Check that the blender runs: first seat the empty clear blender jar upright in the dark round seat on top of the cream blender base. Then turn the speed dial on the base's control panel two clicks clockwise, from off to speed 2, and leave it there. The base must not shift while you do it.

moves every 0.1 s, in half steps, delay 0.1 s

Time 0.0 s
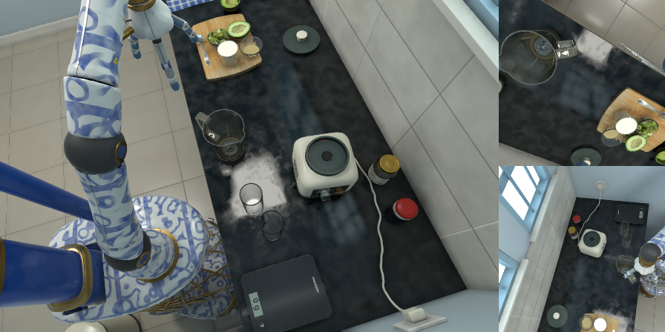C567 R449627373500600500473500596142t500418647i571541647m429541647e430606306

hold
Rt500498499i502501499m498501499
Rt500490495i509505495m491505495
Rt500481488i518510489m482510489
Rt500476483i522512484m478513484
Rt500480485i517510486m483510486
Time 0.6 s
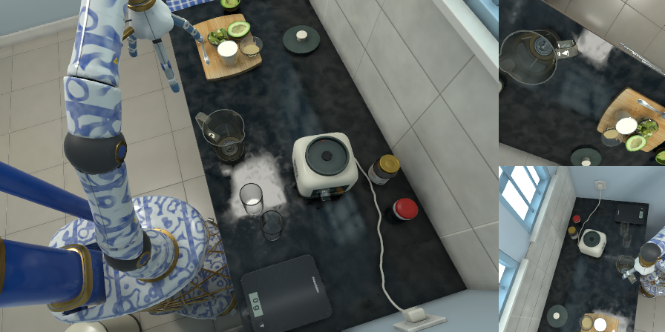C567 R449627373500600500473500596142t500405639i582547641m418547641e430606306

Rt500490490
Rt500497496
Rm498501498
hold
R502502498502502496500t500505504i495497503m504497503
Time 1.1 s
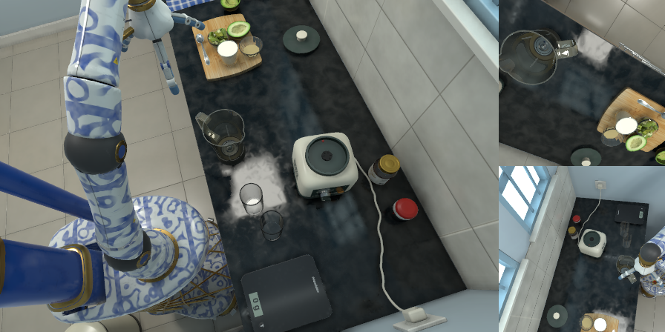C567 R449627373500600500473500596142t500391627i595555629m405555629e430606306

R504506494504506492500
R506512486506512486500t500505504i495497503m504498503
R511518480509516480500t500503502i496498503m504498503
R515522478511518476500t500508505i490494507m511494508
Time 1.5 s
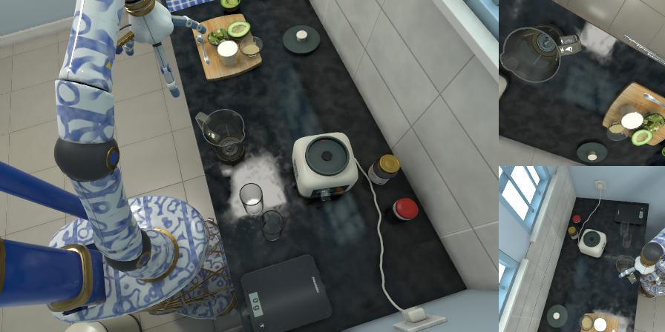C567 R450630371508600503479498598142t500396631i589551633m409552632e426602297

R517524477513520472500t500501501i498499502m502499502
R517526477513520472500t500505503i494496504m506497504
R515524476513520472500t500497498i506503495m496503496
R515524476513522472500i505503496
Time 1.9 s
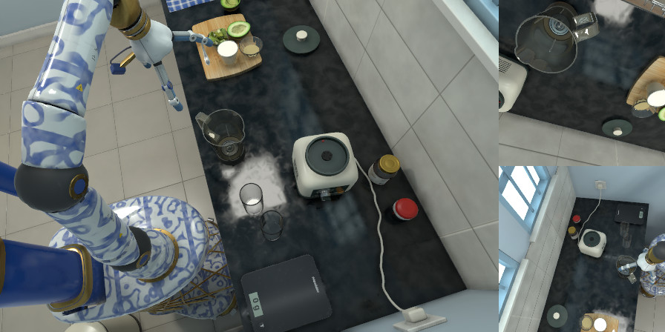C567 R454635367526596509491493599142t500400634i584548637m414549636e420598286

R515524476513522472500
R515526478513520472500
R517528479513520474500
R517530479513522474500
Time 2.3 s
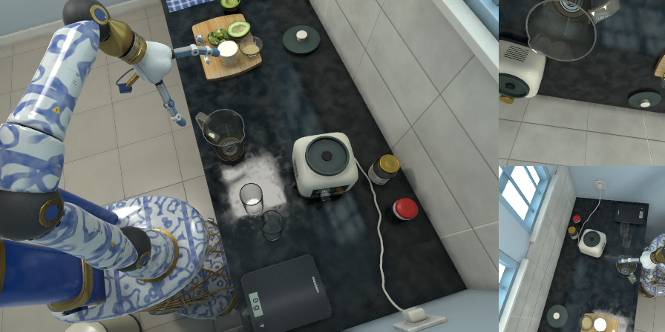C567 R459641362549586513506482598142t500398632i589551633m411552633e412597274

R517532479511522472500
R519534481511522472500
R521538483513520472500
R520544487511518476500
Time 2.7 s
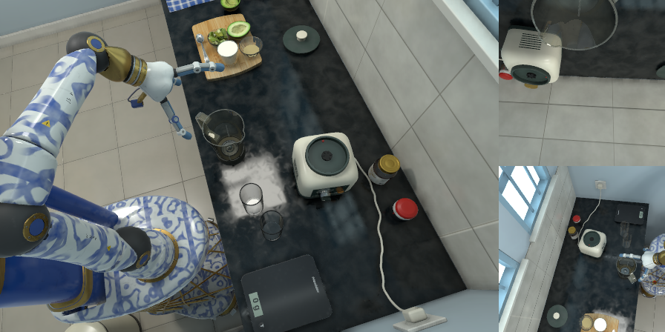C567 R463647358565575511517472594142t500398632i589551633m411552633e409597271

R522550493509516480500
R522546499506512486500
R516536501504506492500
R508522498502502496500
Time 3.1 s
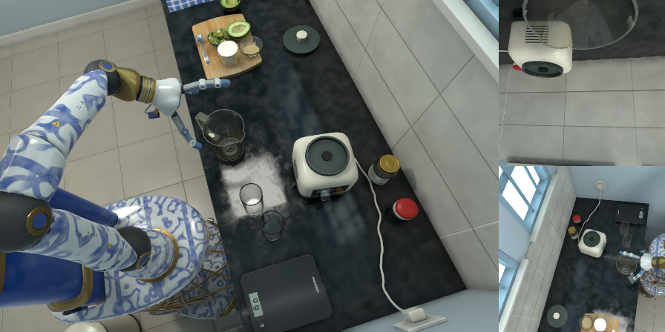C567 R468657356577563508522462590142t500398632i589551633m411552633e410597273

hold
R500502500
hold
hold
R504510498
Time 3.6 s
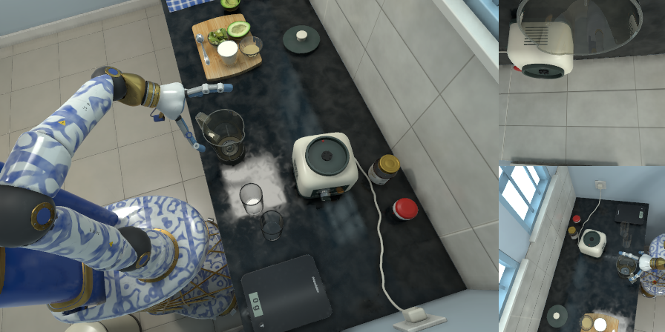C567 R469660356578562507523461589142t500398632i589551633m411552633e411597274

R510528498
R518542501
R520548501
R522550501
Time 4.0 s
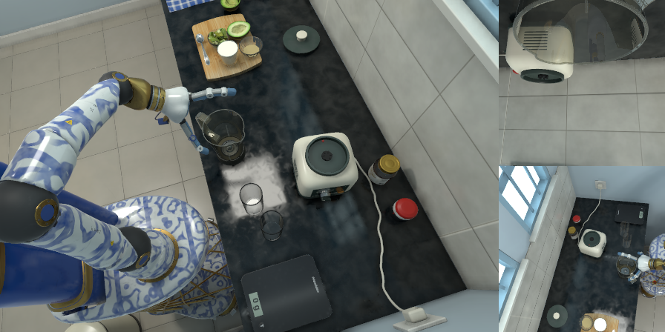C567 R471665356578562507523461589142t500398632i589551633m411552633e412597276

R522550501t500499500i499500501m500499501
R518544501500500500500t500504504i495497504m505497504
R514534500m504497504
R510522500t500505504m503498502
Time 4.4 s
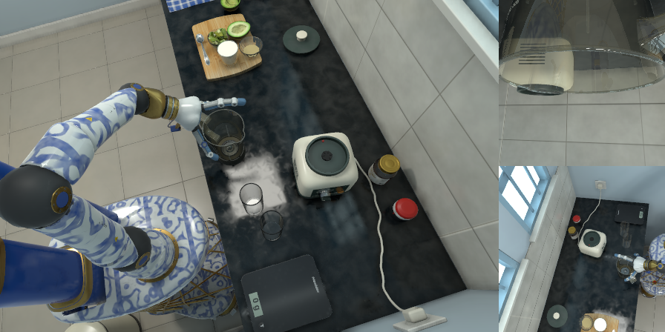C567 R476677356578562507523461589142t500399634i587550635m413550635e417598283

Ri497498502m500500499
Ri499500500m501499500
Ri499500501m501499501
Rt500505504i495497504m506497505
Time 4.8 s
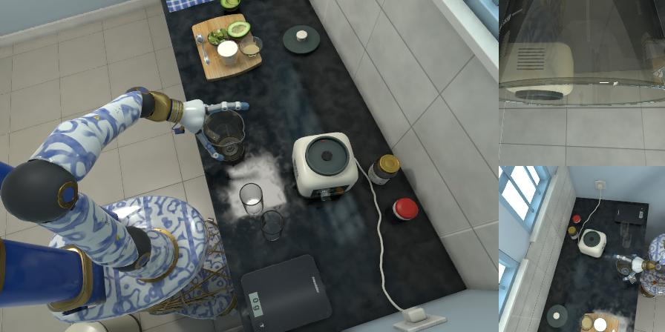C567 R477679356578562507523461589142t500402636i583548637m415549636e417598283

Rt500511508i491494508m510495508
Rt500512508i489494508m510494508
Rt500512507i489494506m510494507
Rt500510503i488493503m511494504
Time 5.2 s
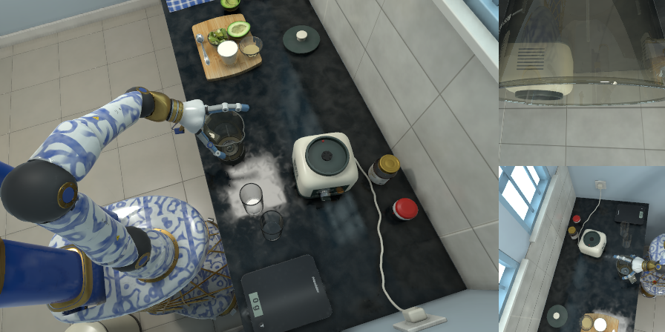C567 R477679356578562507523461589142t500411643i577544643m423545642e417598283

Rt500508501i490494501m511494502
Rt500494497i491494501m510495501
Ri502501500m510494500
Rm510494500
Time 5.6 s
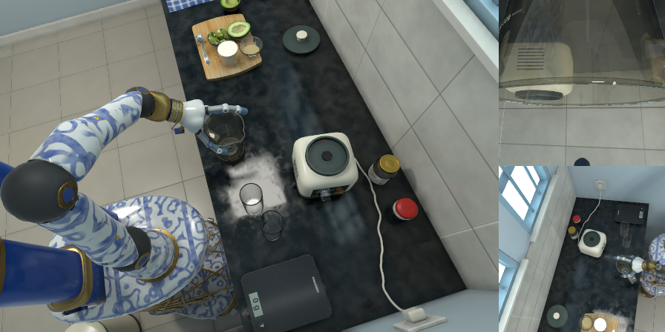C567 R477679357578562507523461589137t500420646i565538646m436537647e417598283

Rm510494500
Rm510494500
Rm510494500
Rm510494500
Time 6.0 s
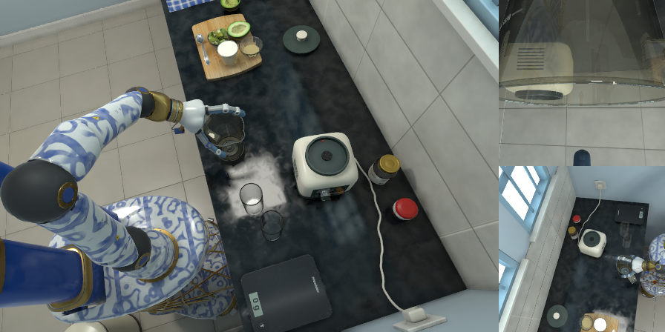C567 R477679356578562507523461589136t500412643i568540646m447531647e417598283

Rm510494500
Rt500514505i492495503m504497500
Rt500523506i481489504m511494499
Rt500512502i500499500m502499500
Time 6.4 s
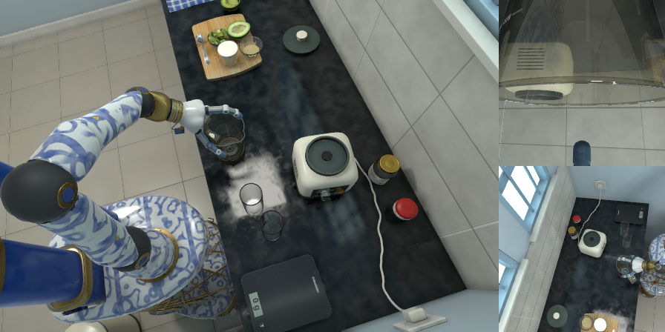C567 R477679356578562507523461589126t500414644i568539647m458524647e417598283

Rt500504501i498498501m504498500
Rt500508502i488490503m509495498
Rt500516503i476483504m517490495
R498490500t500519504i474482504m518490495
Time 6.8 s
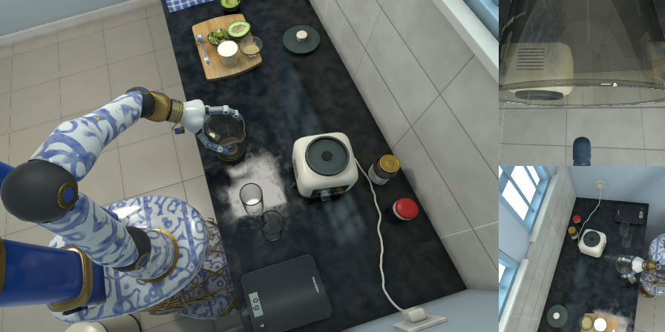C567 R477679356578562507523461589114t500423646i565539647m463521646e417598283

R498478500m512493497
R496466498t500516503i480481504m505497499
R492454498i482478503m501499500
R490454498
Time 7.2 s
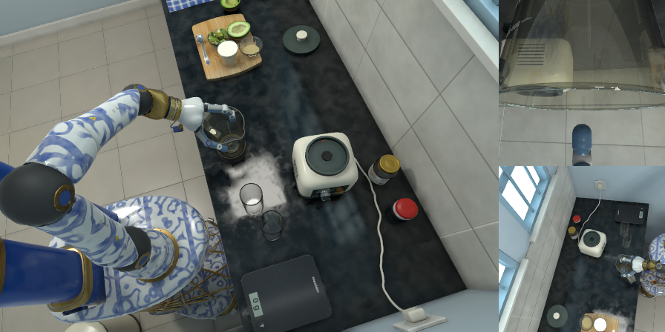C567 R477675356578562507523461589098t500425647i560542647m480511642e416597281

R490464500
R494478500
Ri482476504
hold
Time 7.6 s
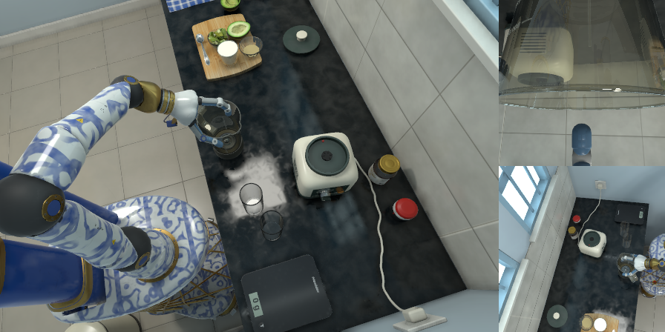C567 R475668356578562507523461589099t500425647i561542647m480511642e414597278

hold
R510486496
R522472493
R534456487502496500500i481476504
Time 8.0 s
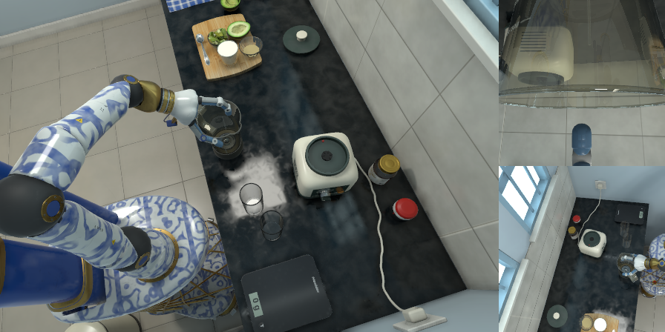C567 R476667356578562507523461589099t500425647i562542647m480511642e413597277

R547444486
R557432482500496500500
R565428482500494500500
R567428478500494500500
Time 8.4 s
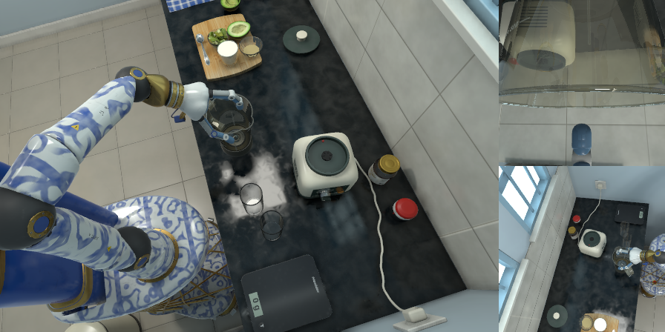C567 R486655353578562509520461590099t500425646i562541647m480511642e411597273

R571432478500494500500
R579442477502492498500i481475504
R585454475502492498500
R589468471500492500500
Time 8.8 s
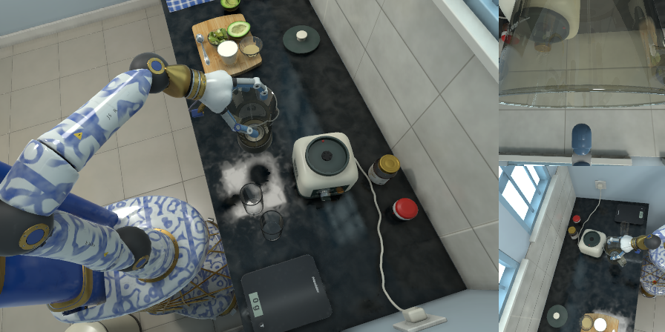C567 R502641349577562514516461591099t500425646i563541647m480511642e411597271

R591482473500492500500
R593490473500490498500
R595496471500490498500
R591498471502492500500
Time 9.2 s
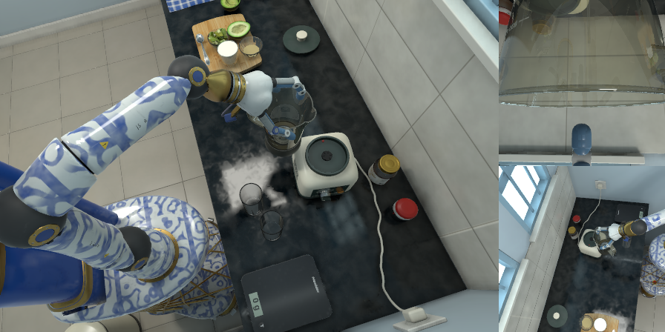C567 R522637344576562518509461592099t500424646i563540647m480511642e417597274

R585500475502492500500
R573500478500494498500
R561502482500494498500
R544508487
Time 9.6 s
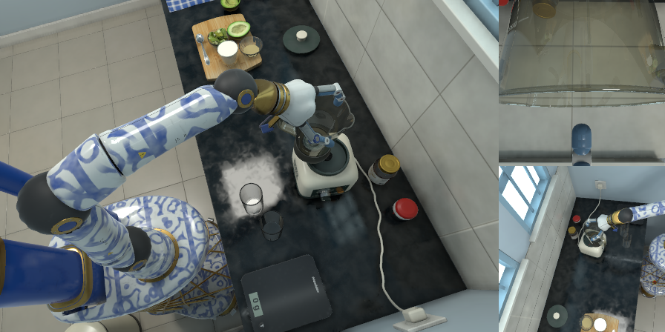C567 R541637338575562523504461592099t500424646i563540647m480511642e426598279

R532514489
R522516493
R514516496
R504510496
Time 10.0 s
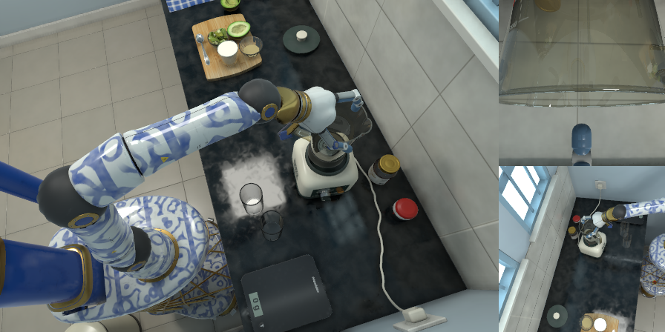C567 R550640336575561524502461592099t500424646i563540647m480511642e431599281

R500502498
hold
R498498500500498502500
hold
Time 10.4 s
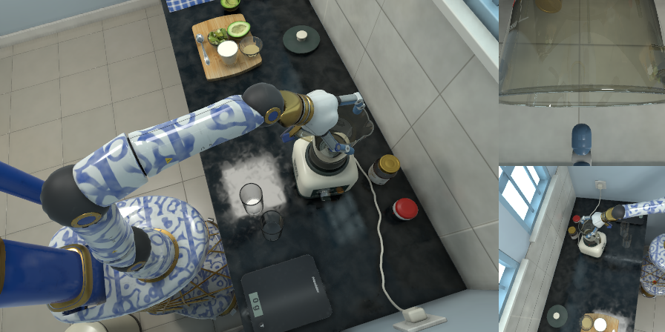C567 R551641336575561524502461592099t500424646i563540647m480511642e432599282

hold
Ri480475504
hold
R500500500
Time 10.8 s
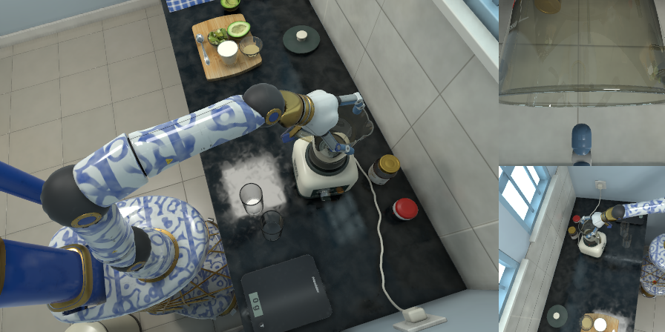C567 R550641336575562525502461592099t500424646i563540647m480511642e432599282

R500502500
R500504500
R500504500
R500504500
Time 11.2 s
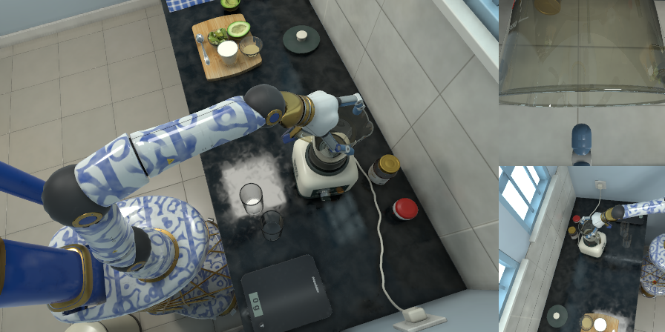C567 R551643336575562525502461592099t500424646i563540647m480511642e432599282

R500508500
R500510500
R498512500
R498512500
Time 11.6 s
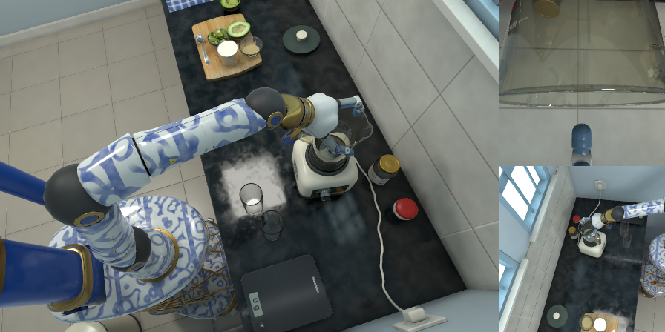C567 R551645336575562525502461592099t500424646i563540647m480511642e432600282

R498512498
R498508498
hold
R500500500i480474503
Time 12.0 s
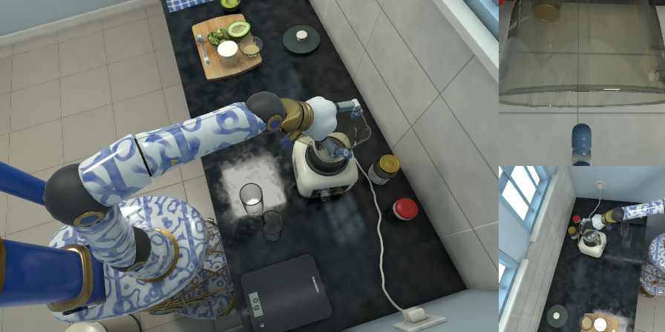C567 R551647336575562525502461592099t500424646i563540647m480511642e432600282

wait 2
R500502500t500508502i489490503
Rt500501500i501500500
Rt500499500i501500500m499501500
Rt500499500i502500500m498501500
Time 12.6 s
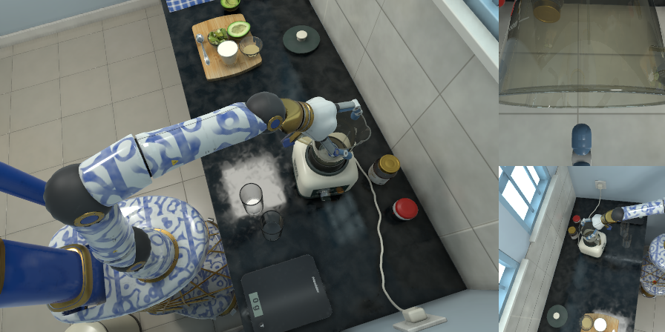C567 R551648336574562525502461592104t500421645i564543646m479512642e433600282

Rt500499500i502500501m497502500
Rt500499500i503500501m497502500
Rt500497500i509502498m486508503
Rt500493500i515504493m475514504
Rt500492498i521507486m467519504
Rt500491495i519508486m464521502
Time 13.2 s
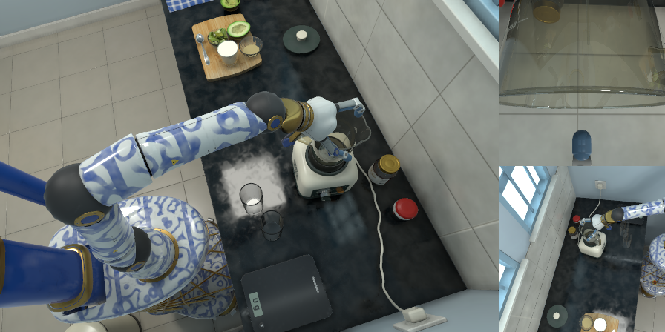C567 R551648336574562525502461592128t500415645i576546643m463521646e433600282

Rt500489492i516508487m467519496
Rt500493495i508505494m475514494
Rt500498499i502501499m486508494
Rt500502502i498499502
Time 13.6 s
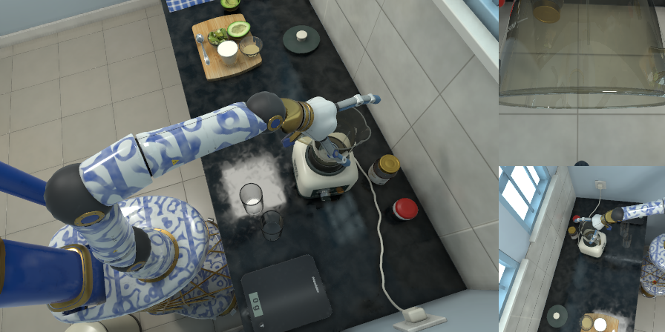C567 R551648336575562525502461592142t500405638i594554630m425543643e433600282

Rt500504503i495498503
Ri495497503
Rt500502501i495497503
Ri496498503
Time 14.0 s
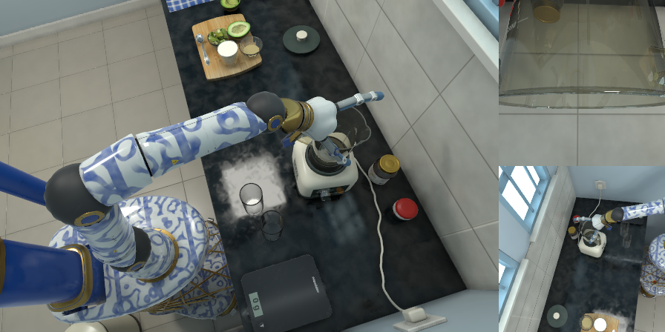C567 R551648336575562525502461592142t500409641i588551634m421545641e433600282

Ri496498503
Ri496498503
Ri496497503
Ri496497504
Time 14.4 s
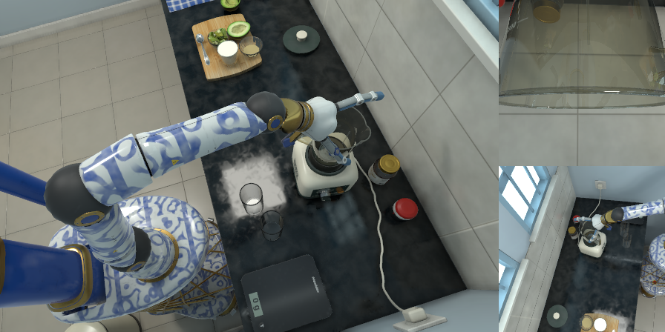C567 R551648336575562525502461592142t500409641i584548637m421545641e433600282

R492492498t500492494i503502497m493504494
R478482493t500488491i508505494m490506492
R460468487t500490492i507504495
R445454482i504502497
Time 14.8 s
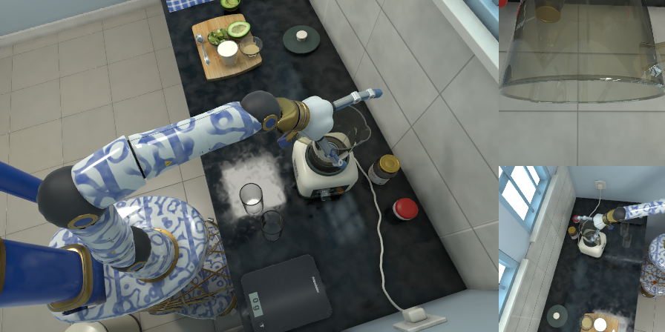C567 R548645335575562525502461592142t500400635i587550635m415549636e431599281

R435448474502496506500t500510508i491495507m507496506
R431450466504492512500t500513510i491495507m511494509
R448480450505486520500t500513509i491495506
R474524435507480526500t500512507i492496505m509495506
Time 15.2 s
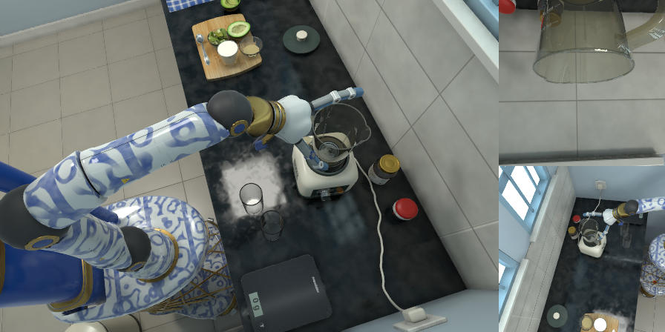C567 R534635328570565529500459591142t500408641i582547639m419547640e419597273

R500556426509476528500t500510505i490494507m511494506
R513572422509476530500t500508503i490494506m511494504
R517578425509476528500t500507501i490494504m509495503
R520578429511478528500t500505500i490494502m509495501
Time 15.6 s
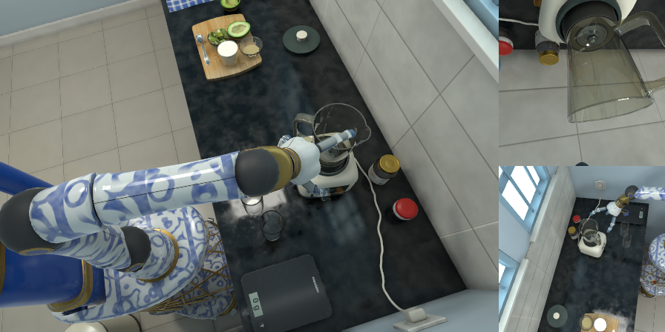C567 R533648313549576544495453588142t500420647i572542646m431540646e420597272

R524580431509478528500i490494500m510494500
R528584435509478526500t500503500i490494500m510494500
R532588441509478526500t500507500i490494500m510494500e620542512
R536590445509478526500t500510500i490494500m510494500
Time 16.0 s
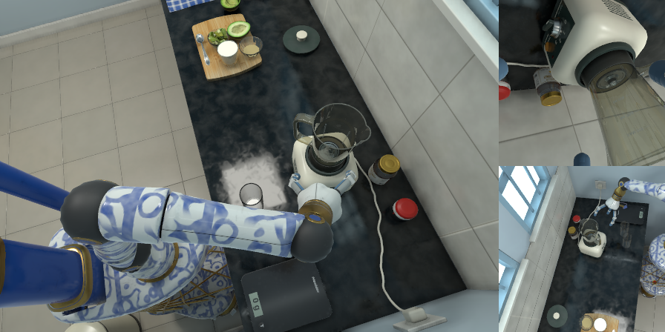C567 R538666298525579556491445583124t500425647i559534647m442533647e440601275

R538596455509478526500t500510500i490494500m510494500
R533598465507480526500t500509500i490494500m510494500
R523594485505484520500t500508500i490494500m510494500
R512580512506490514500t500508500i490494500m510494500
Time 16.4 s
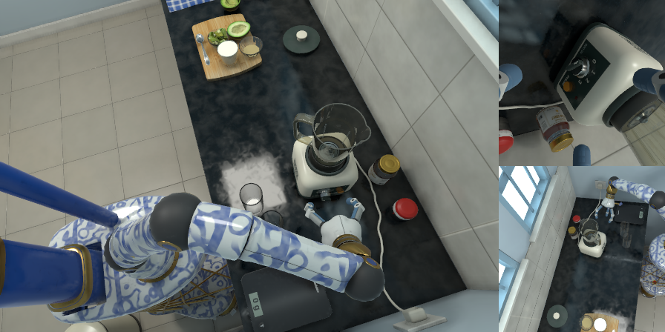C567 R545690290497578562489438577095t500438647i546526647m455526647e471619274

R501560524504494508500t500509500i490494500m510494500
R497542520502496504500t500509500i489494500m510494500
R498524512t500510500i489494500m509495500
R500508506t500509500i495498500m505498500
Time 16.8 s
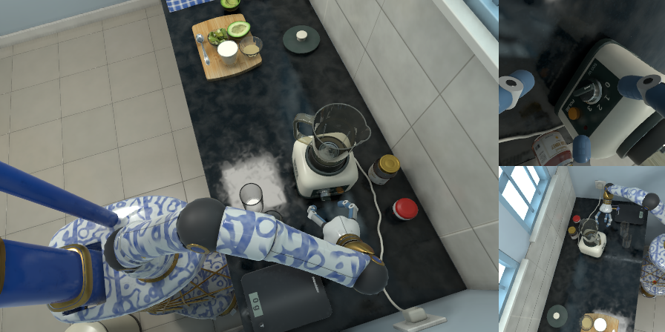C567 R545699294491576564490435576073t500448647i536521647m465520647e476624274

Rt500511500i496498500m503498500
Rt500512500i498499500m502499500
Rt500503499i495497499m505497499
Rt500512497i482490494m517490494
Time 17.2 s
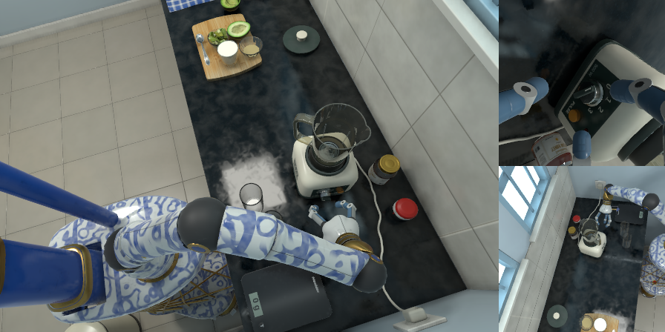C567 R545700294491577564490436576057t500461647i531518647m470518647e476624274

Rt500504500i500499500m499500500
Rt500506502i503502502m497502502
Rt500519504i504503507m496502507
Rt500541499i494500508m505497508
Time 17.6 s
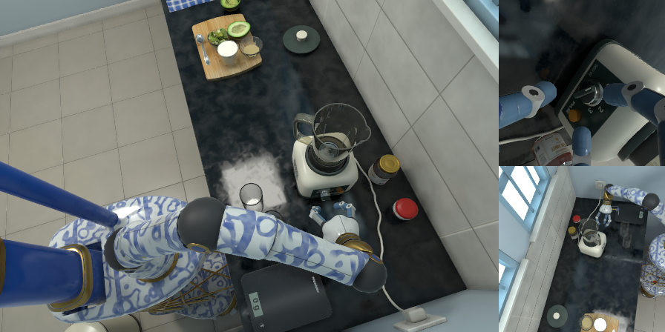C567 R545700294491577564490436576048t500467647i527516647m473516647e476624274

Rt500557487i486496508m512493508
Rt500548483i486496505m511493505
Rt500528486
hold
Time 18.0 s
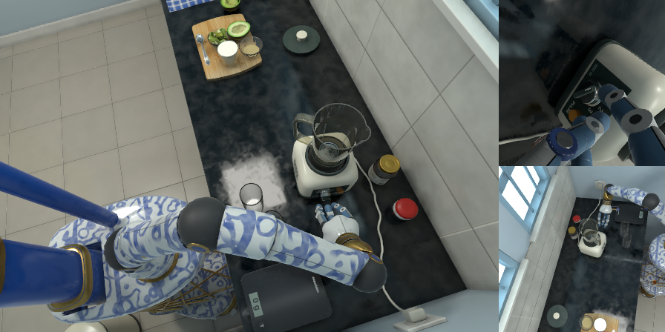C567 R545700294491577564490436576030t500524637i518514656m480511656e476624274

Rt500501499i496498498m503498499
Rt500493504i496496492m506497492
Rt500481511i498495477m508496476
Rt500474512i503497461m502500460
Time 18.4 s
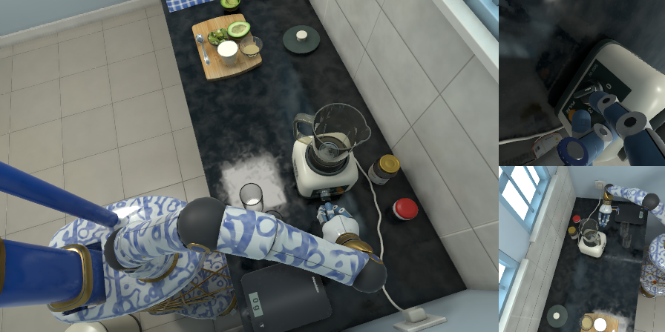C567 R545700294491577564490436576013t500523638i508508648m491505648e476624274

Rt500477509i509502461m493504460
Rt500481508m492507472
Rt500488506i501503488m499504487
Rt500496502i502502497m497503497
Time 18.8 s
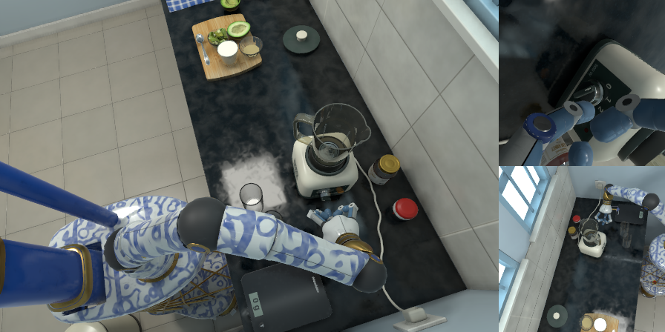C567 R545700294491577564490436576009t500502646i516509610m485508610e476624274

Rt500498501i501501498m499501499
R498506506
R496518514e502502514
R491530522
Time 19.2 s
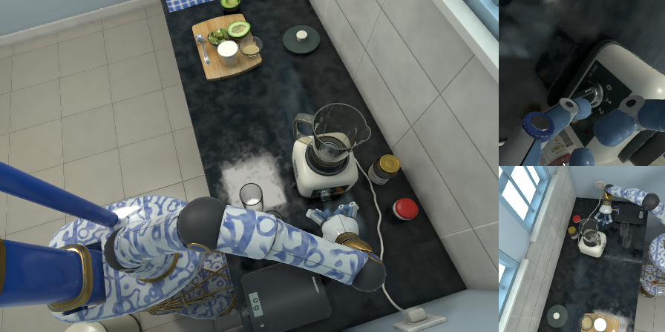C567 R544701295492577564490436576009t500500647i516510608m484509609e476624275

R491536530
R491536530
R491534528
R491526526
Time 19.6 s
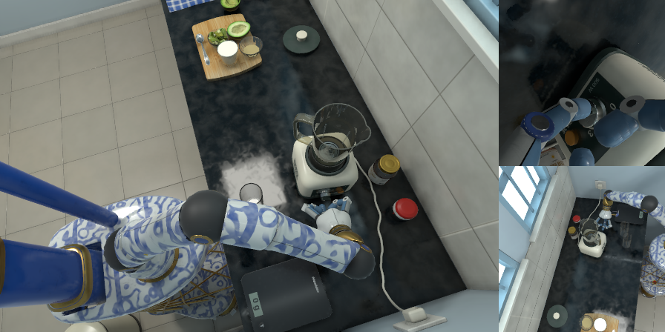C567 R542708301491576564490436576009t500500647i516510608m484509609e476625278

R495512524
R499498518
R504490510
R504486502
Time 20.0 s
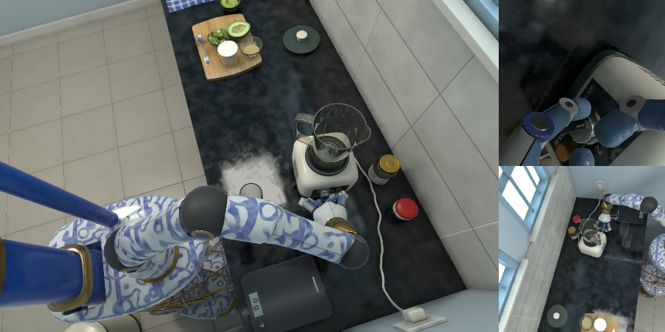C567 R542710306491577564490436576009t500500647i516510608m484509609e476625280

R504484500
R504484500
R506484500
R508486500t500502498
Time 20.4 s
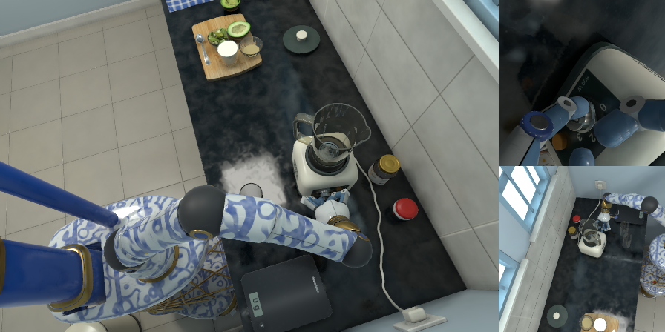C567 R543707306491577564490436576010t500499648i516510608m484509609e476624280

R510490500t500502498
R512490500t500503498
R512492502
R508496496
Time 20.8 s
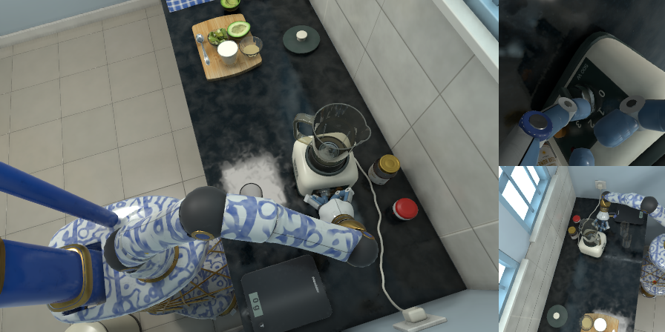C567 R545705306491577564490436576009t500500646i516510608m484509609e476625280

R503496484
R499490472t500499501
R495482464
R495472458
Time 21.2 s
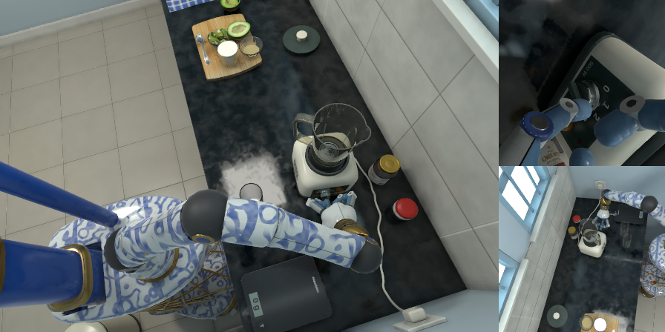C567 R545703302492577564490436576009t500501646i516510608m484509609e477625278

R496460452
R496456450
R496458454e496496486
R497468462
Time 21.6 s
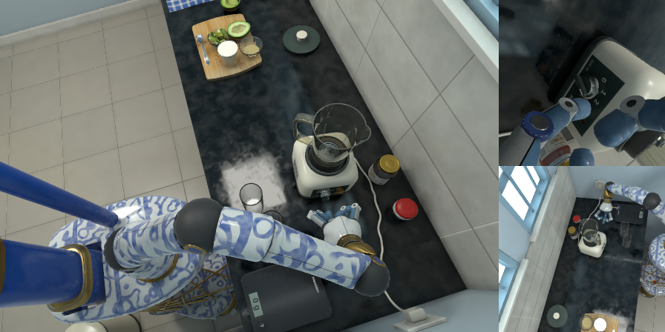C567 R545694290492577564490436576009t500500647i517510608m484509609e475623273

R499478474
R499486484
hold
hold
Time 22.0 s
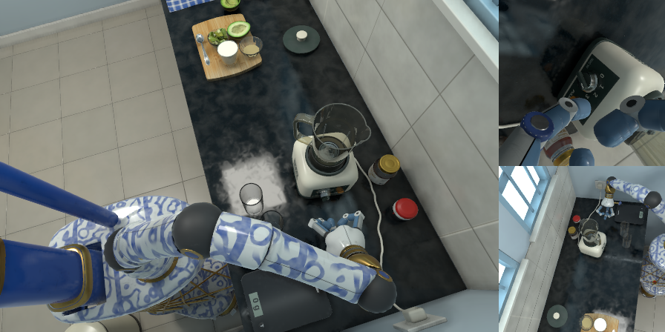C567 R544690286492577564490436576009t500500647i517510608m484509609e475623272

R500500500
hold
hold
hold
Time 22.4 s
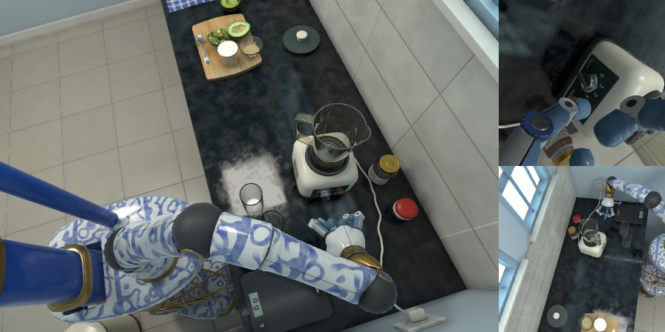C567 R544690286492577564490436576009t500500647i517510608m484509609e475623272

hold
hold
hold
hold
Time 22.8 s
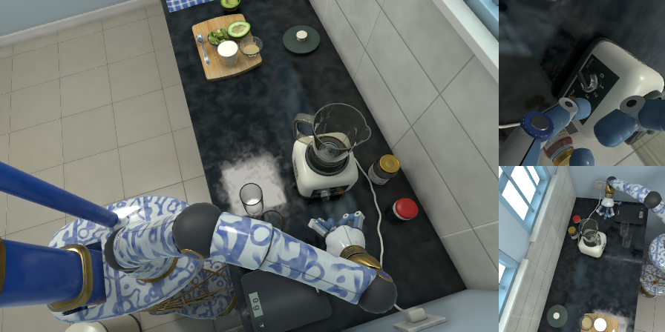C567 R544690286492577564490436576009t500500647i517510608m484509609e475623272

done
